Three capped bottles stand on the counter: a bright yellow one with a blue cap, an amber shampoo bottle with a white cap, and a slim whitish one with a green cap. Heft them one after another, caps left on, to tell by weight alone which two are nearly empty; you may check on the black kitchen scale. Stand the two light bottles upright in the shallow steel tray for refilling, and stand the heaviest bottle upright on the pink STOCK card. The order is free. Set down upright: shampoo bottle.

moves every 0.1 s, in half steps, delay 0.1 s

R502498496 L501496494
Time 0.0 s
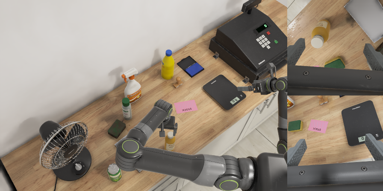C556 R625810475449571549583525549110e661817391 L517827419500600500401500514110e485749356

R502492496 L501490494e499506498
R502478496e499478503 L500478493e499488498
R503464498e501464502 L500464493e499474498
R503460498e501458502 L500458493e499472498
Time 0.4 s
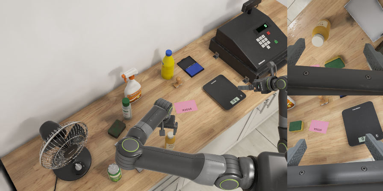C556 R625805475449571549583525549110e661813391 L517823419500600500401500514110e485745356

R502466496e501464502 L500462493e498480497
R502482496e500478500 L500478493e498496497
Le499508498
hold
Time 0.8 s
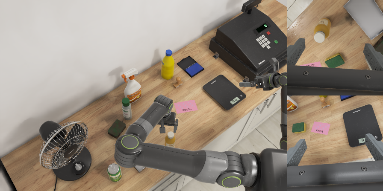C556 R625801475449571549583525549110e661808391 L517818418500600500401500514110e485741356

L501496497
hold
L500496493500500500494
L502500492501512502500
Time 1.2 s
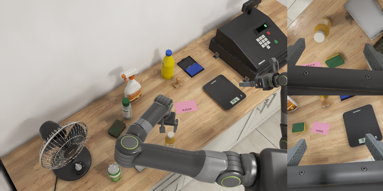C556 R625801475449571549583525549110e661808391 L517818419500600500401500514110e485741356

L503506491503526505500
L503510491504534507505
L503512491504536507500
L504510492506536506500
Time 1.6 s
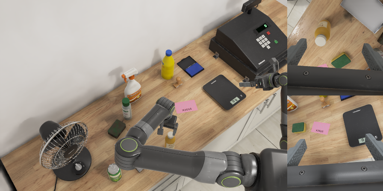C556 R625801475449571549583525549110e661808391 L518821418496600503407496537104e485746355

L504510492506536506500
L506510494504536507500
L506512494504536507500
L505512497504536507500
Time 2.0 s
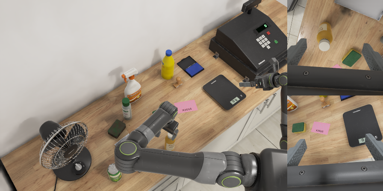C556 R625801475449571549583525549110e661808391 L519824417493599508421490561104e484750353

L505512497504534507500
L508510497506534508500
L508510497506536508500
L509512499506536508500
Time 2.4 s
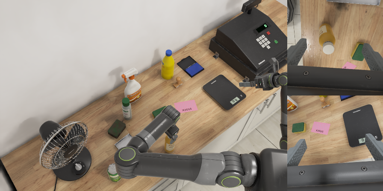C556 R625801475449571549583525549110e661808391 L520827418491599514442483580104e484758351

L509512499507534510500
L510512501507534510500
L510512501507534510500
L511510502507534510500
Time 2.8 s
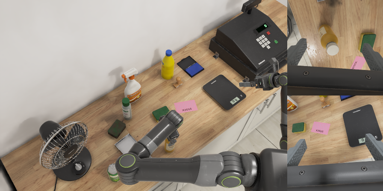C556 R625801475449571549583525549110e661808391 L522830418488597521467476591104e485767349

L511510502506534513500
L511512502506532513500
L511512502506532513500
L511510502507534514500
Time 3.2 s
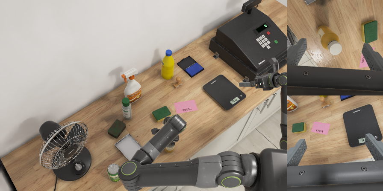C556 R625801475449571549583525549110e661808391 L524833420485595529494470595104e488778346

L514510503508532516500
L514510503507530517500
L516508502507532517500
L516508502506532520500
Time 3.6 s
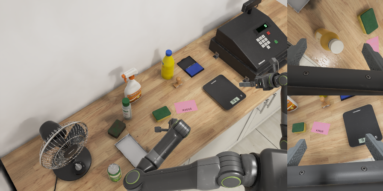C556 R625801475449571549583525549110e661808391 L527836421482591538522466591104e493790342

L514510500504530521500
L516508499506528523500
L516508499504526524500
L517508496502526525500
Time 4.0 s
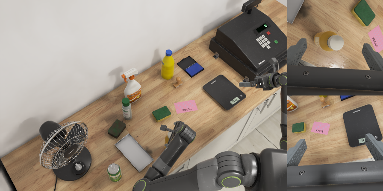C556 R625801475449571549583525549110e661808391 L530838421476586545547470583104e503806338

L519508492501524526500
L519510485497522528500
L519510482494522530500
L521510477488518529500
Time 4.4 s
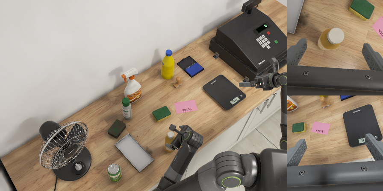C556 R625801475449571549583525549110e661808391 L534841419467581548567484573104e520821332

L523510470486516529500
L518506476487510520500
L508502490494504509500
L501500497
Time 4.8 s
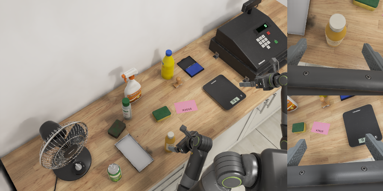C556 R625801475449571549583525549110e661808391 L537842415458579544573500568104e536830329

hold
L501498497
hold
L505496497
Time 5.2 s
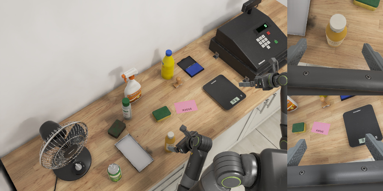C556 R625801475449571549583525549110e661808391 L537842415459579544573500568104e536830329

L507496496
L505496497
R501498497
hold
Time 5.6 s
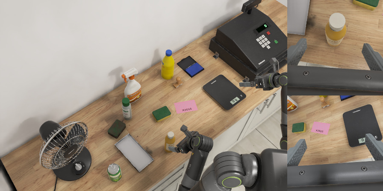C556 R625801475449571549583525549110e661808391 L538842415459579544573500568104e537831329

hold
L489524512
L477550530500500500484
L469562537
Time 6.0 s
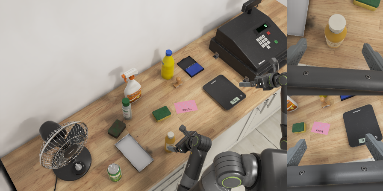C556 R625801475449571549583525549110e661808391 L535848418459580544573500568104e535830329

L467562537502500499468
L471552529
L482538519
L494518509
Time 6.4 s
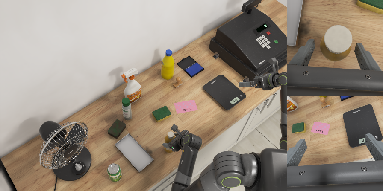C556 R625801475449571549583525549110e661808391 L528860426459580544573500568072e532829331

hold
hold
L501498497
L501498497501500502460
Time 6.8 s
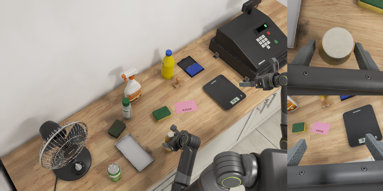C556 R625801475449571549583525549110e661808391 L528860426459579545573500568072e532829331

L501498497501500502460
L502498499500500500460
L502498499500500500460
L503498498500500500460
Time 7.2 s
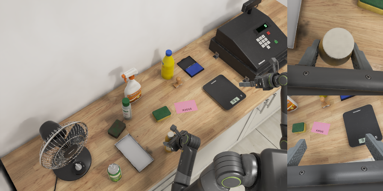C556 R625801475449571549583525549110e661808391 L528861426459579545573500568053e532829331

L502498496500500500490
L501496497500500500490
L501484497500500500490
L503468498
L503456498
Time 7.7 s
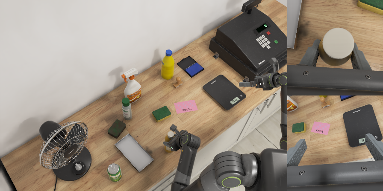C556 R625801475449571549583525549110e661808391 L528858426459579545573500568053e530828332

L502450499
L501456497
L501466497
L502480499
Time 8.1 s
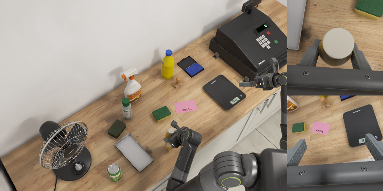C556 R625801475449571549583525549110e661808391 L528849426459579545573500568053e524825336

L503492498
hold
hold
L501498497
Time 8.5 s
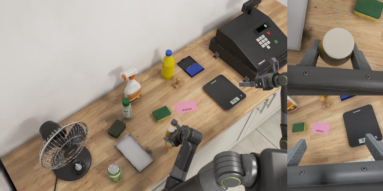C556 R625801475449571549583525549110e661808391 L528848426459579545573500568053e524825336

hold
L501508497
L502522496
L502530496
L503526498
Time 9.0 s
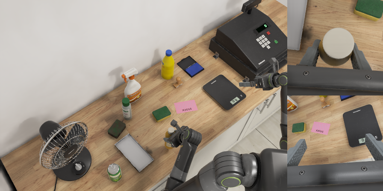C556 R625801475449571549583525549110e661808391 L528851426459579545573500568053e527826334

L503516498
L503506498
L501500497
hold
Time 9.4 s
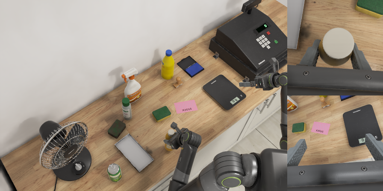C556 R625801475449571549583525549110e661808391 L528855426459579545573500568053e529827333

hold
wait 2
L501498497
hold
hold
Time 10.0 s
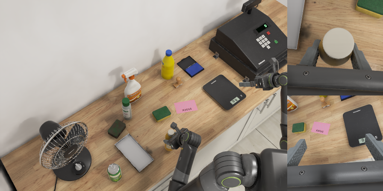C556 R625801475449571549583525549110e661808391 L528855426459579545573500568053e528827333

hold
L471494500500496500500
L440490504500494500500
L417488505500490500500
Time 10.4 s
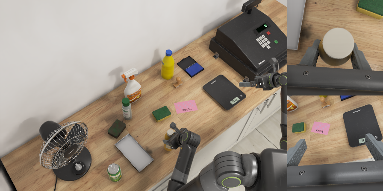C556 R625801475449571549583525549110e661808391 L523854426458579544572500569053e520822334

L403486506500486500500
L399484507500486500500
L400484504501484502500
L401486503501484502500
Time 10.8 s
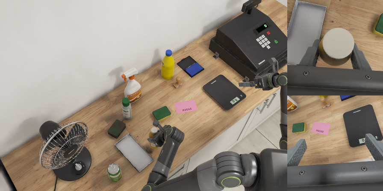C556 R624801475449571549583525549110e661808391 L501852428454580539565500576053e501803337

L402488505500486500500
L405490505500486500500
L412496505501488502500
L435504503501494502500
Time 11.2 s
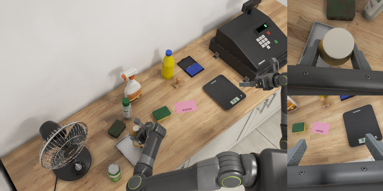C556 R625801475449571549583525549110e661808391 L479850430450580534555500583053e492789341

L457510500
L479506497
L496500498500498500500
L502496496
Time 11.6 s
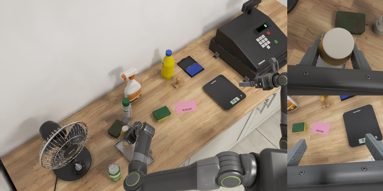C556 R625801475449571549583525549110e661808391 L470852430449579533554500584053e492789341

hold
L501500497
L498512497
L496524498
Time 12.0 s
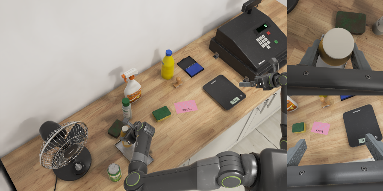C556 R625801475449571549583525549110e661808391 L470853430449580532553500585053e493790341

L499526498
L501522497
L501516497
L501512497
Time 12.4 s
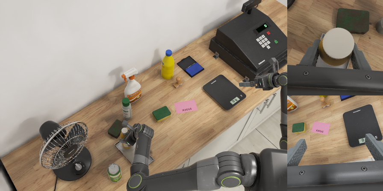C556 R625801475449571549583525549110e661808391 L469859430449580532553500585053e495795341

hold
hold
hold
L502498496500500500523
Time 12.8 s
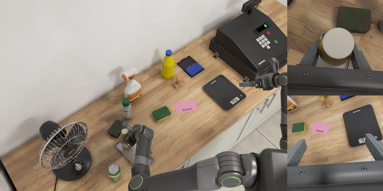C556 R625801475449571549583525549110e661808391 L469860430449579533553500585053e496796341

hold
L501500497
hold
hold
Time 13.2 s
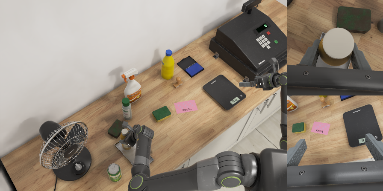C556 R625801475449571549583525549110e661808391 L470860430449579533553500585056e496796341

L502498499
hold
hold
hold
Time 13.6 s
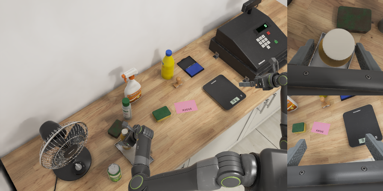C556 R625801475449571549583525549110e661808391 L469861430449580532553500585076e496796341

hold
R502480496 L518472488
R502462496 L536446478
R502454496 L552430480501502502500
R504452495 L567428492504504502534
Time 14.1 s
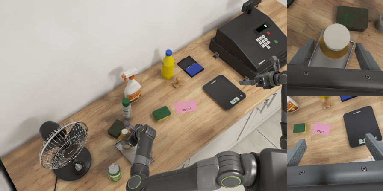C556 R625796475449571549583525549110e662805394 L475853428449579533554500584076e492788339

R503450498 L575438520506510506500
R502450499 L576452546510512508500
R502452499 L575466566513514508500
R502454499 L571476575513516508500
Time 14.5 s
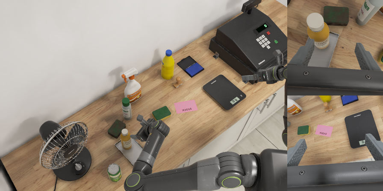C556 R625785475449571549583525549110e663799400 L490841434448575542560497580086e496796344

R502460496 L569480579514518510500
R501468494 L568480580515518512500
R502480496 L564482582515518512500
L559484586517520511500
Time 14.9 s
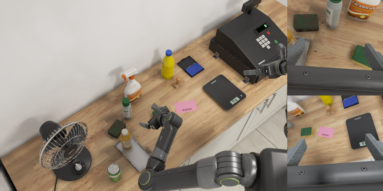C556 R625777475449571549583525549110e664795403 L505837453449566556570495571110e512814356

L557484589517520511500
L554484592517520511500
L552486593517520511500
L549486592518520512500
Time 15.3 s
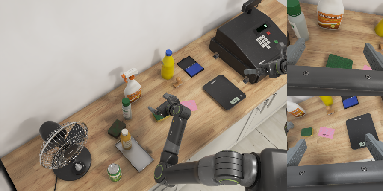C556 R625777475449571549583525549110e664795403 L517834474453554570581494559110e527823368

L545484593518520512500
L543484594517520511500
L541486595516520509500
L539486594516520509500
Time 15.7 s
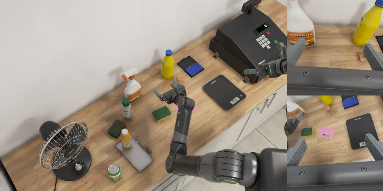C556 R625777475449571549583525549110e664795403 L527831496461541582589495545110e538823382

L536486594516518509500
L534488595514516510500
L529490594513516508500
L523492588512514507500
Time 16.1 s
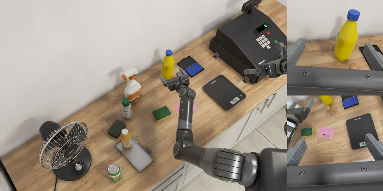C556 R625777475449571549583525549110e664795403 L534829519469529591595498532110e546817397

L513494573511510505500
L507496553507508503500
L501498526
L498498504
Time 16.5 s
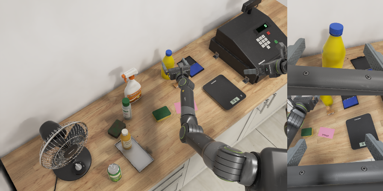C556 R625777475449571549583525549110e664795403 L537828535475522594597500525110e551808409

hold
hold
hold
hold
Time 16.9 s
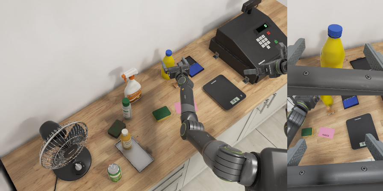C556 R625777475449571549583525549110e664795403 L537829535475523594597500525110e551808409

R505498497 L500494493
R506498494
hold
hold
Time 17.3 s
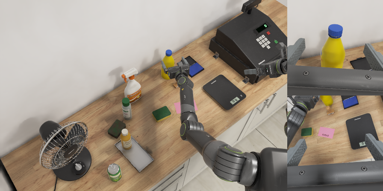C556 R625777475449571549583525549110e664795403 L537829535475523594597500525110e551808409

R502498496
hold
L501494494
R502500496
R502504496e504504502 Le502500506
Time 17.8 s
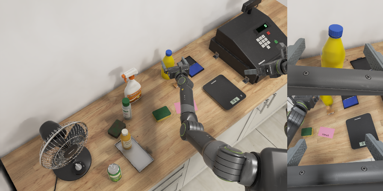C556 R625777475449571549583525549110e664795402 L536828535475523594597500525110e551808409

R502506496e505508504
R502508496e505508504
R502512496e504510502 Le500506507
R502516496e504514502 Le500510507
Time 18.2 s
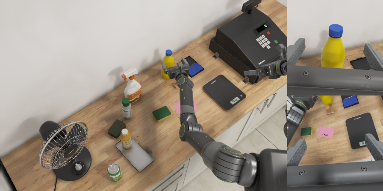C556 R625780474449571549583525549110e664798403 L536828535475523594597500525110e550811409

R502518496e504516502 Le500512507
R502518496e504518502 Le500512507
R502522496e504520502 Le498516508
R502524496e504524502 L502494496e498518508
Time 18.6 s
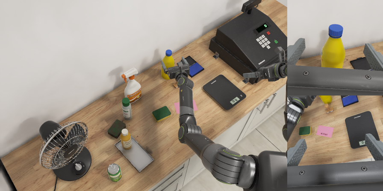C556 R625785474449571549583525549110e664803403 L536828534475523594597500525110e549815408

R502526496e504526502 Le498520508
R502528496e504528502 L502494496e498520508
R502532496e504530502 Le497522509
R502534496e504532502 Le498524511
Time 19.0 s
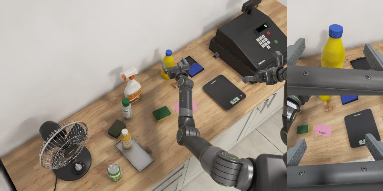C556 R625792474449571549583525549110e664810403 L537828534476523594597500525110e548822409

R501534497e505534504 Le498524511
R502536499e505534504 Le498524511
R503538498e504536502 Le498524511
R502540496e503538501 Le498524511
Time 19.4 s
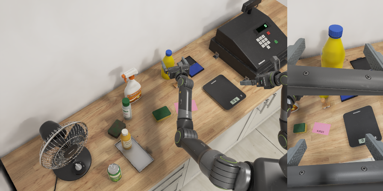C556 R625800475449571549583525549110e664818403 L536828534475523594597500525110e546828410

R502540496e503540501 Le499524513
R502540496e503540501 Le497524514
R502542496e503540501 Le497522514
R502544496e503540501 Le499522513
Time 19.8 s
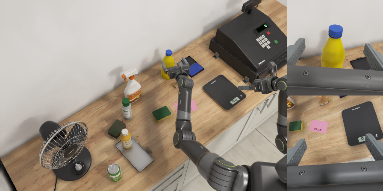C556 R625810474449571549583525549110e664828402 L537828534475523594597500525110e545835411

R502544496e503540501 Le500522514
R502540496e503540501 Le500522514
R502536496e502536503 Le500520514
R501536497e502536503 L501496497e500520514
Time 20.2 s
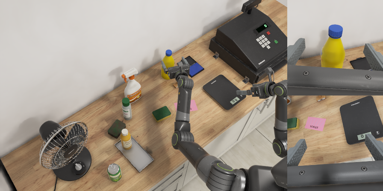C556 R625820474449571549583525549110e664837402 L537828534475523594597500525110e543840413

R501538497e504538502 Le500520514
R502538496e504538502 Le500520514
R502538496e504538502 Le502520513
R503538498e504538502 Le502518513
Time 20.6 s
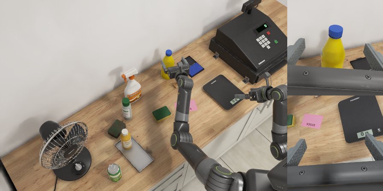C556 R625829474449571549583525549110e664846402 L536828534476523594597500525110e542846416

R503538498e504536502 Le502518513
R502536496e504536502 Le502518513
R502538496e502538503 Le503518515
R501538497e502538503 Le503518515
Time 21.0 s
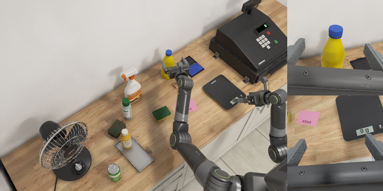C556 R625837474449571549583525549110e664855402 L536828534476523594597500525110e542850418

R501536497e502538503 Le503518515
R502534496e503536505 Le503516515
R502534496e505536504 L502498496e504516514
R503532498e504534507 Le504516514
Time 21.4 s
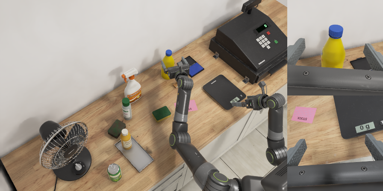C556 R625846474449571549583525549110e664864402 L536828534475523594597500525110e542854421

R503530498e505530504 Le505514511
R501526497e502526503 Le505510511
R501524497e501524502 Le504508509
R501524497e503524501 Le506508508
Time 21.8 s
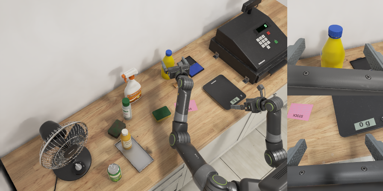C556 R625852474449571549583525549110e665870403 L537828534476523594597500525110e542857423

R502520496e503522501 Le506508508
R502518496e503518501 Le504506507
R502516496e503514501 Le504504507
R501514497e503512501 Le504504507
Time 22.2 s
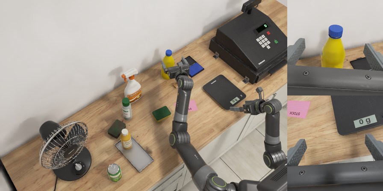C556 R625857474449571549583525549110e664875403 L537828534475523594597500525110e542859424

R501510497e502510503 L502500496
R502506499
R503504498
hold
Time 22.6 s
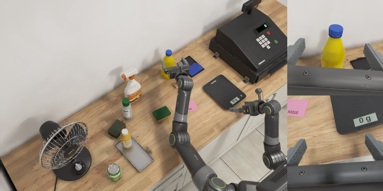C556 R625859475449571549583525549110e665876403 L536828534475523594597500525110e542859424

hold
hold
L497516517
L492534539
L490546550
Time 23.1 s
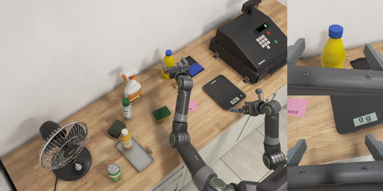C556 R625859474449571549583525549110e664876403 L536831537475523594597500525110e544859425

L489554553
L490560550
L491560544501500502493
L492552534
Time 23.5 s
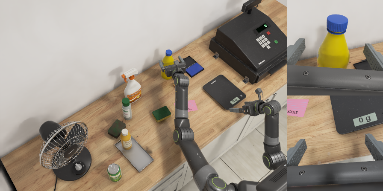C556 R625859474449571549583525549110e664877403 L533844550475523594597500525110e549854429

L495546525500500500486
L498536516
L498526508
L500512500
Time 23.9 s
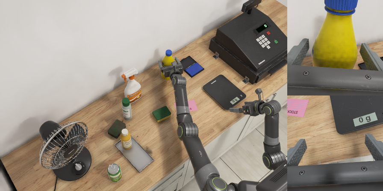C556 R625859474449571549583525549110e664877403 L531854556475523594597500525096e554847432

hold
hold
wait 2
L503498491500500500460
L503498491500500500460
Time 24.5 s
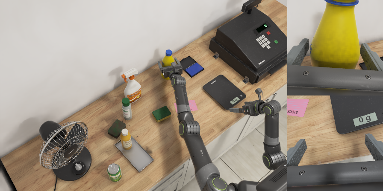C556 R625859474449571549583525549110e664877403 L531855557475523594597500525096e554846432

L502496492500500500460
L502496492
hold
L503496491500500500460
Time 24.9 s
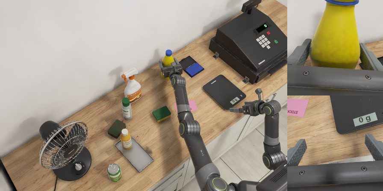C556 R625859474449571549583525549110e664877403 L531855557475523594597500525076e554846432

L503496491500500500490
L503496491503500501490
L503494491503500501490
L502482492500500500500
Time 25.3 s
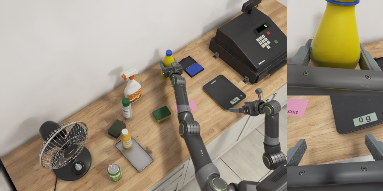C556 R625859474449571549583525549110e664877403 L531855557475522594597500525075e554846432

L502466492
L502454489
L502448489
L502452492
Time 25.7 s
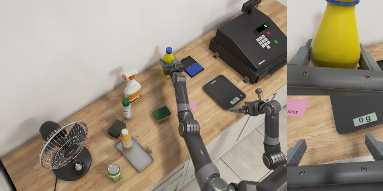C556 R625859474449571549583525549110e664877403 L531847557475522594597500525075e553844432

L502462492
L502478492
hold
hold
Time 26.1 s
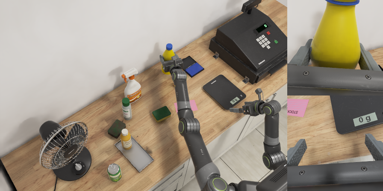C556 R625859474449571549583525549110e664877403 L531842557475522594597500525075e553841433

hold
hold
hold
L504498488
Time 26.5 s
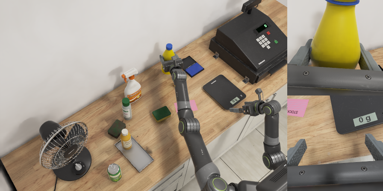C556 R625859474449571549583525549110e664877403 L531842557475522594597500525075e553841432

hold
L503498491
hold
hold
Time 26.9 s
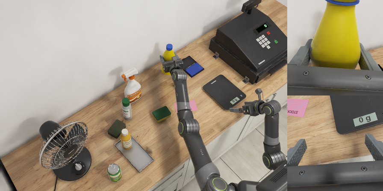C556 R625859474449571549583525549110e664877403 L531842556475522594597500525075e553843432

L503496493
R501494497 L503492493
R501484497e502486503 L502482492e505478504
R502474496e504476502 L502472492e504468502
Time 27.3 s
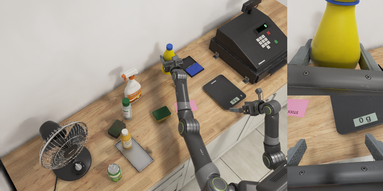C556 R625857475449571549583525549110e664875403 L531841557475522594597500525075e553842432

R502466496e503466501 L503464491e504458502
R502460496e503458501 L503456491e507450503
R502452496e505452504 L502450492e507442503
R502444496e506448508 L502444492e505440504
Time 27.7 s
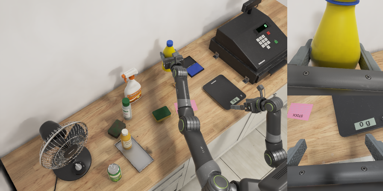C556 R625848474449571549583525549110e665867403 L531831556475522594597500525075e553833432

R501446497e504450507 L503446493e507442503
R501456497e503456505 L503452493e507446503
R501462497e504462502 L502460492e507452503
R502464496e503462501 L502462492e506454501
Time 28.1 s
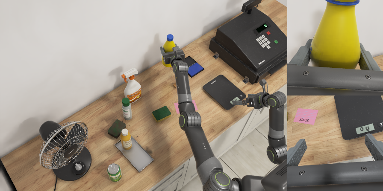C556 R625838474449571549583525549110e665857404 L531821557475522594597500525075e553823432

R502460496e503460501 L503458491e507450503
R502458496e504456502 L503454491e507448503
R502458496e504458502 L504458492e507448503
R502458496e504458502 L504456492e507448503
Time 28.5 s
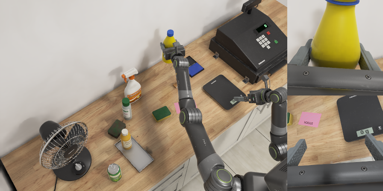C556 R625829474449571549583525549110e665848403 L531813557475522594597500525075e553815432

R502460499e504458502 L502458492e507448503
R502458499e504458502 L502456492e507448503
R502460496e504460502 L502458492e507450503
R502462496e503462501 L503460491e507450503
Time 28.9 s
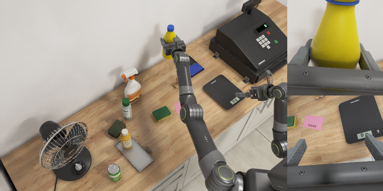C556 R625820475449571549583525549110e665839404 L531804557475522594597500525075e553806432

R502458496e503458501 L503456491e507448503
R502456496e504456502 L503454491e507446503
R502456496e502456503 L503454491e507444503
R502454496e502454503 L502454492e507444503
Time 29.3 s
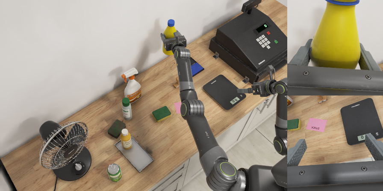C556 R625811475449571549583525549110e665830403 L531794557475522594597500525075e553797432

R501456497e502456503 L502456492e507444503
R501458497e504458502 L503456491e507446503
R502458496e504458502 L503456491e507446503
R502462496e503460501 L503460491e507448503
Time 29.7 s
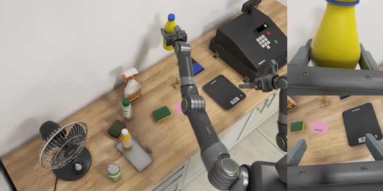C556 R625802475449571549583525549110e665820403 L531785557475522594597500525075e553787432

R502470496e501466497 L503468491e507454503
R502480496e502476499 L503478491e507464503
R502490496
hold
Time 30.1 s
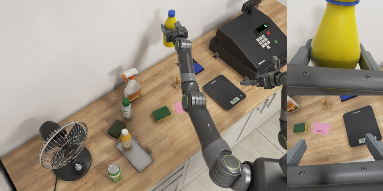C556 R625798474449571549583525549110e664816402 L531781556475522594597500525075e553782432

hold
hold
L503492491
L502494489
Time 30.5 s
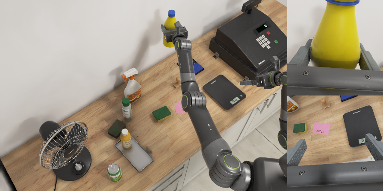C556 R625798475449571549583525549110e664816403 L531781557475522594597500525075e553782432

L499500474500498500500
L496512455500496500500
L491518443501496502500
L491518439501496502500
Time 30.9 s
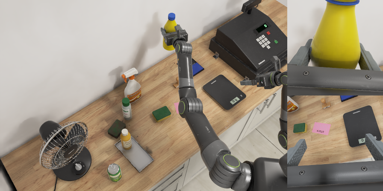C556 R625798475449571549583525549110e664816403 L530784549473523594596500527075e547795428

L490520430500494500500
L488526417500490500500
L484534407500488500500
L481536400500488500500
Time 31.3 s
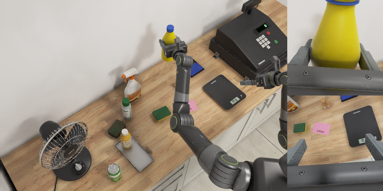C556 R625798474449571549583525549110e664816403 L528791532467523592594500534075e538812416

L477536397500486500500
L477538397500486500500
L476538398501486502500
L476538398501484502500
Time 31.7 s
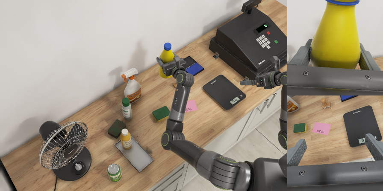C556 R625798474449571549583525549110e665816403 L523799509458522588590500543075e528825400

L474540400500484500500
L473540398500484500500
L470538397500484500500
L469538398500482500500
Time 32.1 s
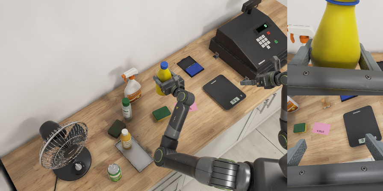C556 R625798474449571549583525549110e665816403 L517809487448523583585500553075e519831383

L469540398500482500500
L467540400501484502500
L465540401500484500500
L462538400500484500500
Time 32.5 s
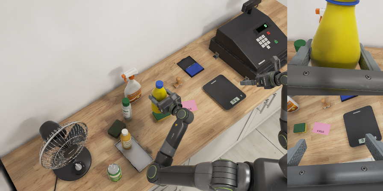C556 R625798474449571549583525549110e665816403 L510818465439523576578500563075e511833363

L461540401500484500500
L459542402500484500500
L457540403499484503500
L459540405499486503500
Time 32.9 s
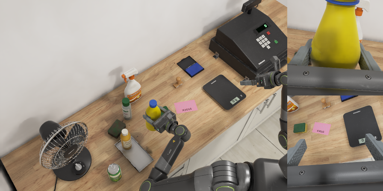C556 R625798474449571549583525549110e665816403 L501828444431522568570500571075e504828343

L457542406500486500500
L455544407500486500500
L457544411500488500500
L459546417500490500500
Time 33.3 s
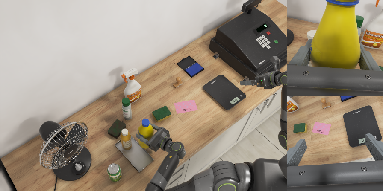C556 R625798474449571549583525549110e665816403 L491838423424522561563500578075e500820324

L466542431500492500500
L477538448
L489526469
hold
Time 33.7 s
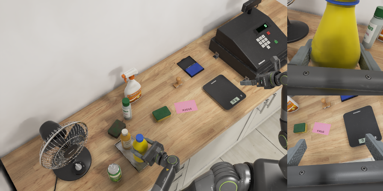C556 R625798474449571549583525549110e665816403 L486846412422522559560500580075e501817314

hold
L502498499500498500500
hold
hold
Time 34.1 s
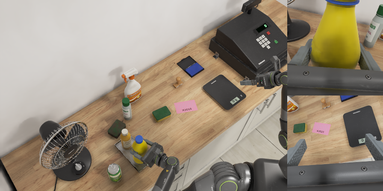C556 R625798475449571549583525549110e665816403 L486847412422522558560500580075e502817314

hold
hold
L501498502
hold
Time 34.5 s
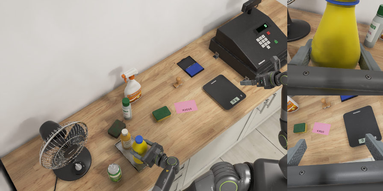C556 R625798474449571549583525549110e665816403 L485847412422522558560500580075e502817314

hold
L502496499
hold
hold
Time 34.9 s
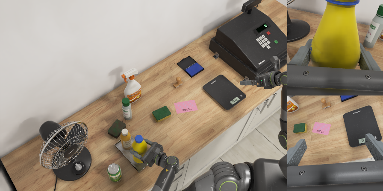C556 R625798474449571549583525549110e665816403 L485847413422522558560500580075e502817315

L499514496
L497528492
L497528492
L501524494
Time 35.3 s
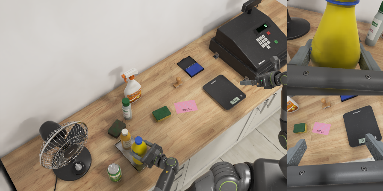C556 R625798474449571549583525549110e665816403 L485852412422522558559500580075e505821313

L502518496
L501512497
hold
hold
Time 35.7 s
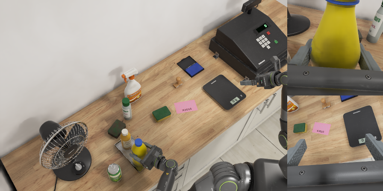C556 R625798474449571549583525549110e665816403 L485855412422522558560500580075e507824312

L502500496500500500525
hold
hold
hold
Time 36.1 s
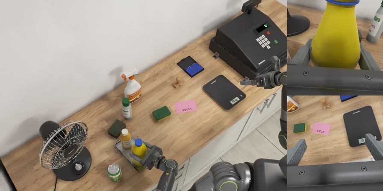C556 R625798474449571549583525549110e665816403 L485855412422522558560500580087e507824312

hold
hold
hold
hold
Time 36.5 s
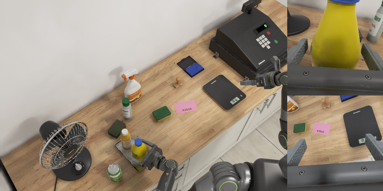C556 R625798474449571549583525549110e665816403 L485855412422522558560500580100e508824312

L524490479
L553482460
L572478450499500498500
L581476449498500497500
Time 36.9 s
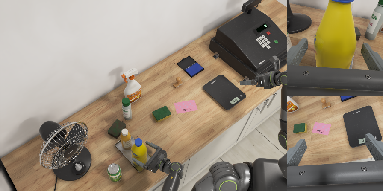C556 R625798474449571549583525549110e665816403 L494852405422523558560500580100e515827304

L587474469496498493500
L586474496493498490500
L573476538492498488500
L555480572491496487500
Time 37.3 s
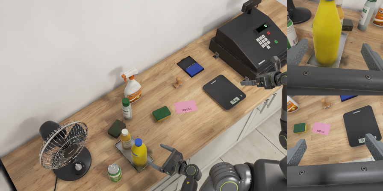C556 R626797474449571549583525549110e665815403 L512847404423532555558500581100e534842305

L534484590490496485500
L517486594489498483500
L504484593489498483500
L490484590489496483500
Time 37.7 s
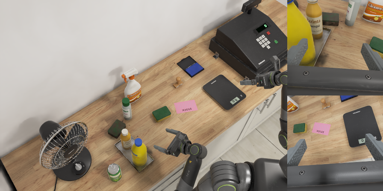C556 R625798475449571549583525549110e665815403 L516844426426545550556499583100e530849337

L477484588489496483500
L464482584491496482500
L454484579491496482500
L446484574489496483500
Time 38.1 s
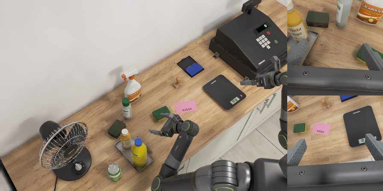C556 R625798474449571549583525549110e665816403 L508841445431558543553499585100e514836361

L438486570490496485500
L436490566493498486500
L434494563493498486500
L434500556492498488500
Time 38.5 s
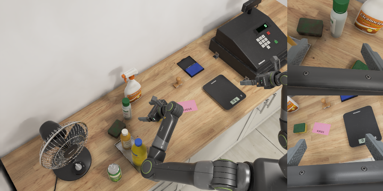C556 R625798474449571549583525549110e665816403 L493839461437569537550500586100e506822374

L445508544494500492500
L458512530496500493500
L478508514
hold
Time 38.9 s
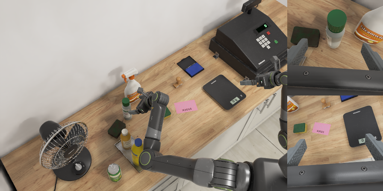C556 R625798475449571549583525549110e665816403 L483841468441574533549500587100e505818379

hold
hold
hold
L482526509
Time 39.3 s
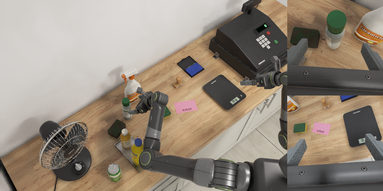C556 R625798474449571549583525549110e665816403 L483841468441573534550500587100e505818379

L461552521500500500484
L453564527
L451564528503500501468
L459554522
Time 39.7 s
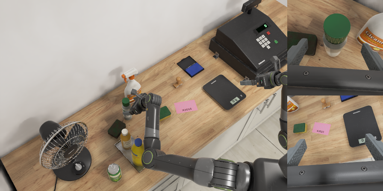C556 R625798475449571549583525549110e665816403 L473855474441574533549500587092e509821382

L471536514501502502500
L487516506
L499502498
hold
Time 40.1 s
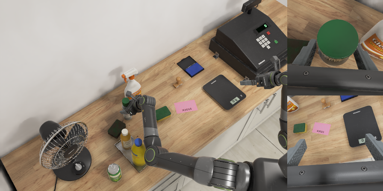C556 R625798474449571549583525549110e665816403 L469860477441573534550500587068e511822385

hold
L501496497500500500460
L502496499500500500460
L502496499500500500460
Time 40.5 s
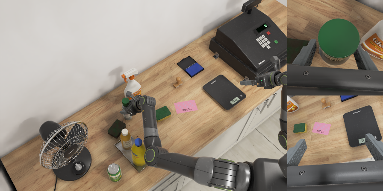C556 R625798474449571549583525549110e665816403 L469860477441573534550500587068e511822385

hold
L502496496500500500460
L502496496500500500460
L502494496500500500490
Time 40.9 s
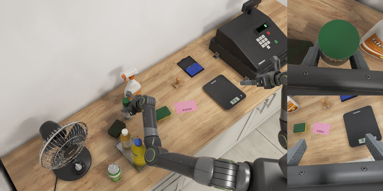C556 R625798474449571549583525549110e665816403 L469860477441574534550500587048e511822385

L502482496500500500490
L501466497501500502490
L502452496
L504446495
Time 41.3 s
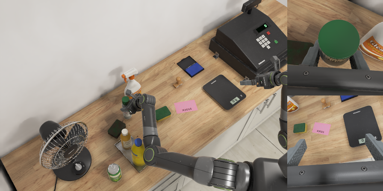C556 R625798475449571549583525549110e665816403 L469855477441573534550500587048e509820384

L502450496
L503462498
L502478499
hold
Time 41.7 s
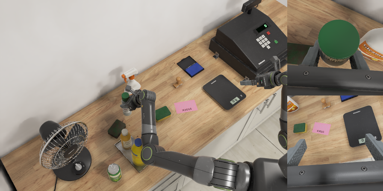C556 R625798474449571549583525549110e665816403 L469847477441573534550500587048e507816385

L502496496
hold
hold
hold
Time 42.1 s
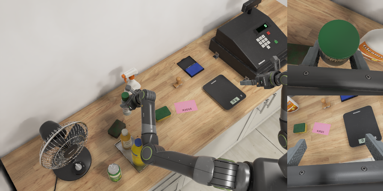C556 R625798474449571549583525549110e665816403 L469847477441573534550500587048e507816385

L533490502500506500500
L563484508500512500500
L583482512500518500500
L595482516500524500500
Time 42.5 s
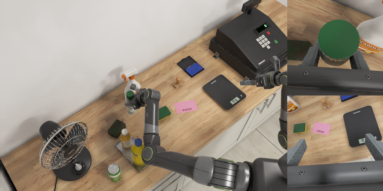C556 R625798475449571549583525549110e665816403 L480845479444573539557500582048e510819385

L600484517500528500500
L600486517500528500500
L600488517500530500500
L602490516500532500500
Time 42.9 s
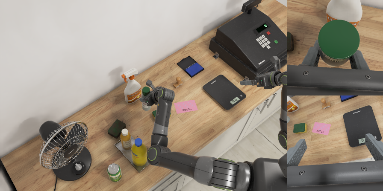C556 R625798474449571549583525549110e665816403 L502843484454573550574501567048e516825387

L602494516502532499500
L602496516502532499500
L602500516500532500500
L604506515500532500500
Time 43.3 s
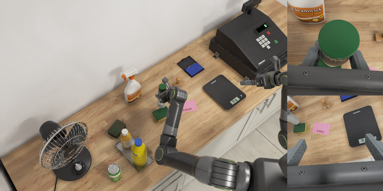C556 R625798474449571549583525549110e665816403 L525843488468573560588500547048e526832390

L604512515500530500500
L598516514500526500500
L590520512502522499500
L580524509502520499500
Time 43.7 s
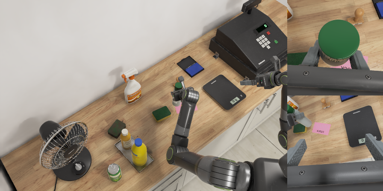C556 R625798475449571549583525549110e665816403 L546847493481573565596500528048e540839392

L561524505500512500500
L540522502500506500500
L520512501
hold
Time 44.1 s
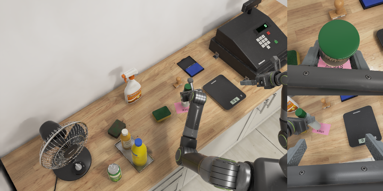C556 R625798474449571549583525549110e664816403 L556853494485573566598500522048e548842392

L502496496
hold
L502498496
L505510497
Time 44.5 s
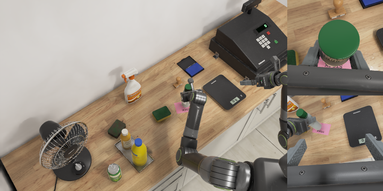C556 R625798474449571549583525549110e664816403 L556853494485573566598500522048e548842392

L511522498
L509524499
L505522497
L501516494
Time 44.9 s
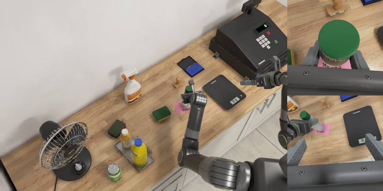C556 R625798475449571549583525549110e664816403 L557859495485573566598500522048e550844391

L501510494
hold
hold
hold
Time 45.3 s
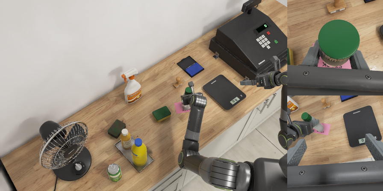C556 R625798474449571549583525549110e664816403 L557860494485573567598500522048e550844390

L502502499500500500524
hold
hold
L502502499
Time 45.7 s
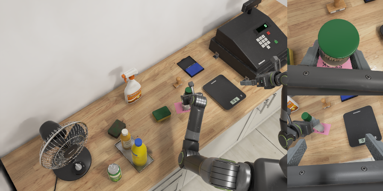C556 R625798474449571549583525549110e664816403 L557860494485573566598500522065e550844390

hold
L502498496
hold
hold
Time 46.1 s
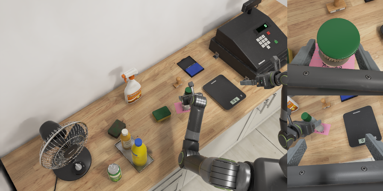C556 R625798474449571549583525549110e664816403 L557861494485573567598500522072e550844390

hold
hold
L505480482
L507458464
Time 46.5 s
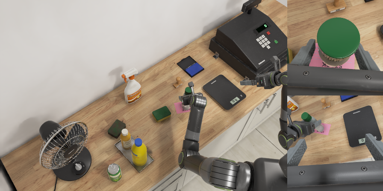C556 R625798475449571549583525549110e664816403 L557859493485573567598500522072e550845389

L510442450
L515432442500500500538
L515426440
L512426442
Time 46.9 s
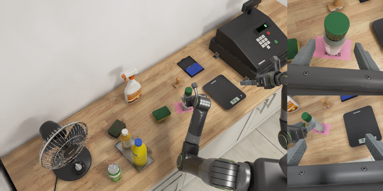C556 R625798474449571549583525549110e664816403 L560845481485573567598500522072e548845387

L511432447
L512438453
L511450462
L507460471
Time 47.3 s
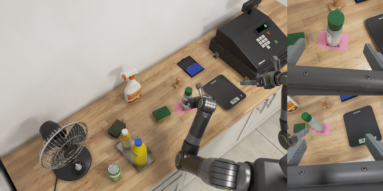C556 R625798474449571549583525549110e664816403 L562832471485573567598500522110e546844389

L505478482
L502492492
hold
hold
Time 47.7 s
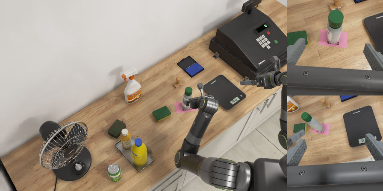C556 R625798474449571549583525549110e664816403 L562830469485573567598500522110e546843390

hold
hold
hold
hold
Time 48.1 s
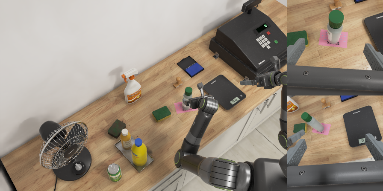C556 R625798474449571549583525549110e664816403 L562830469485573567598500522110e546843390

hold
hold
hold
hold
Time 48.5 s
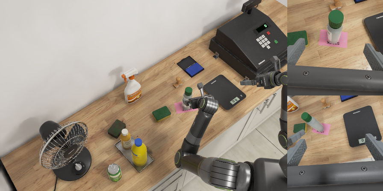C556 R625798474449571549583525549110e664816403 L562830469485573567598500522110e546843390

done
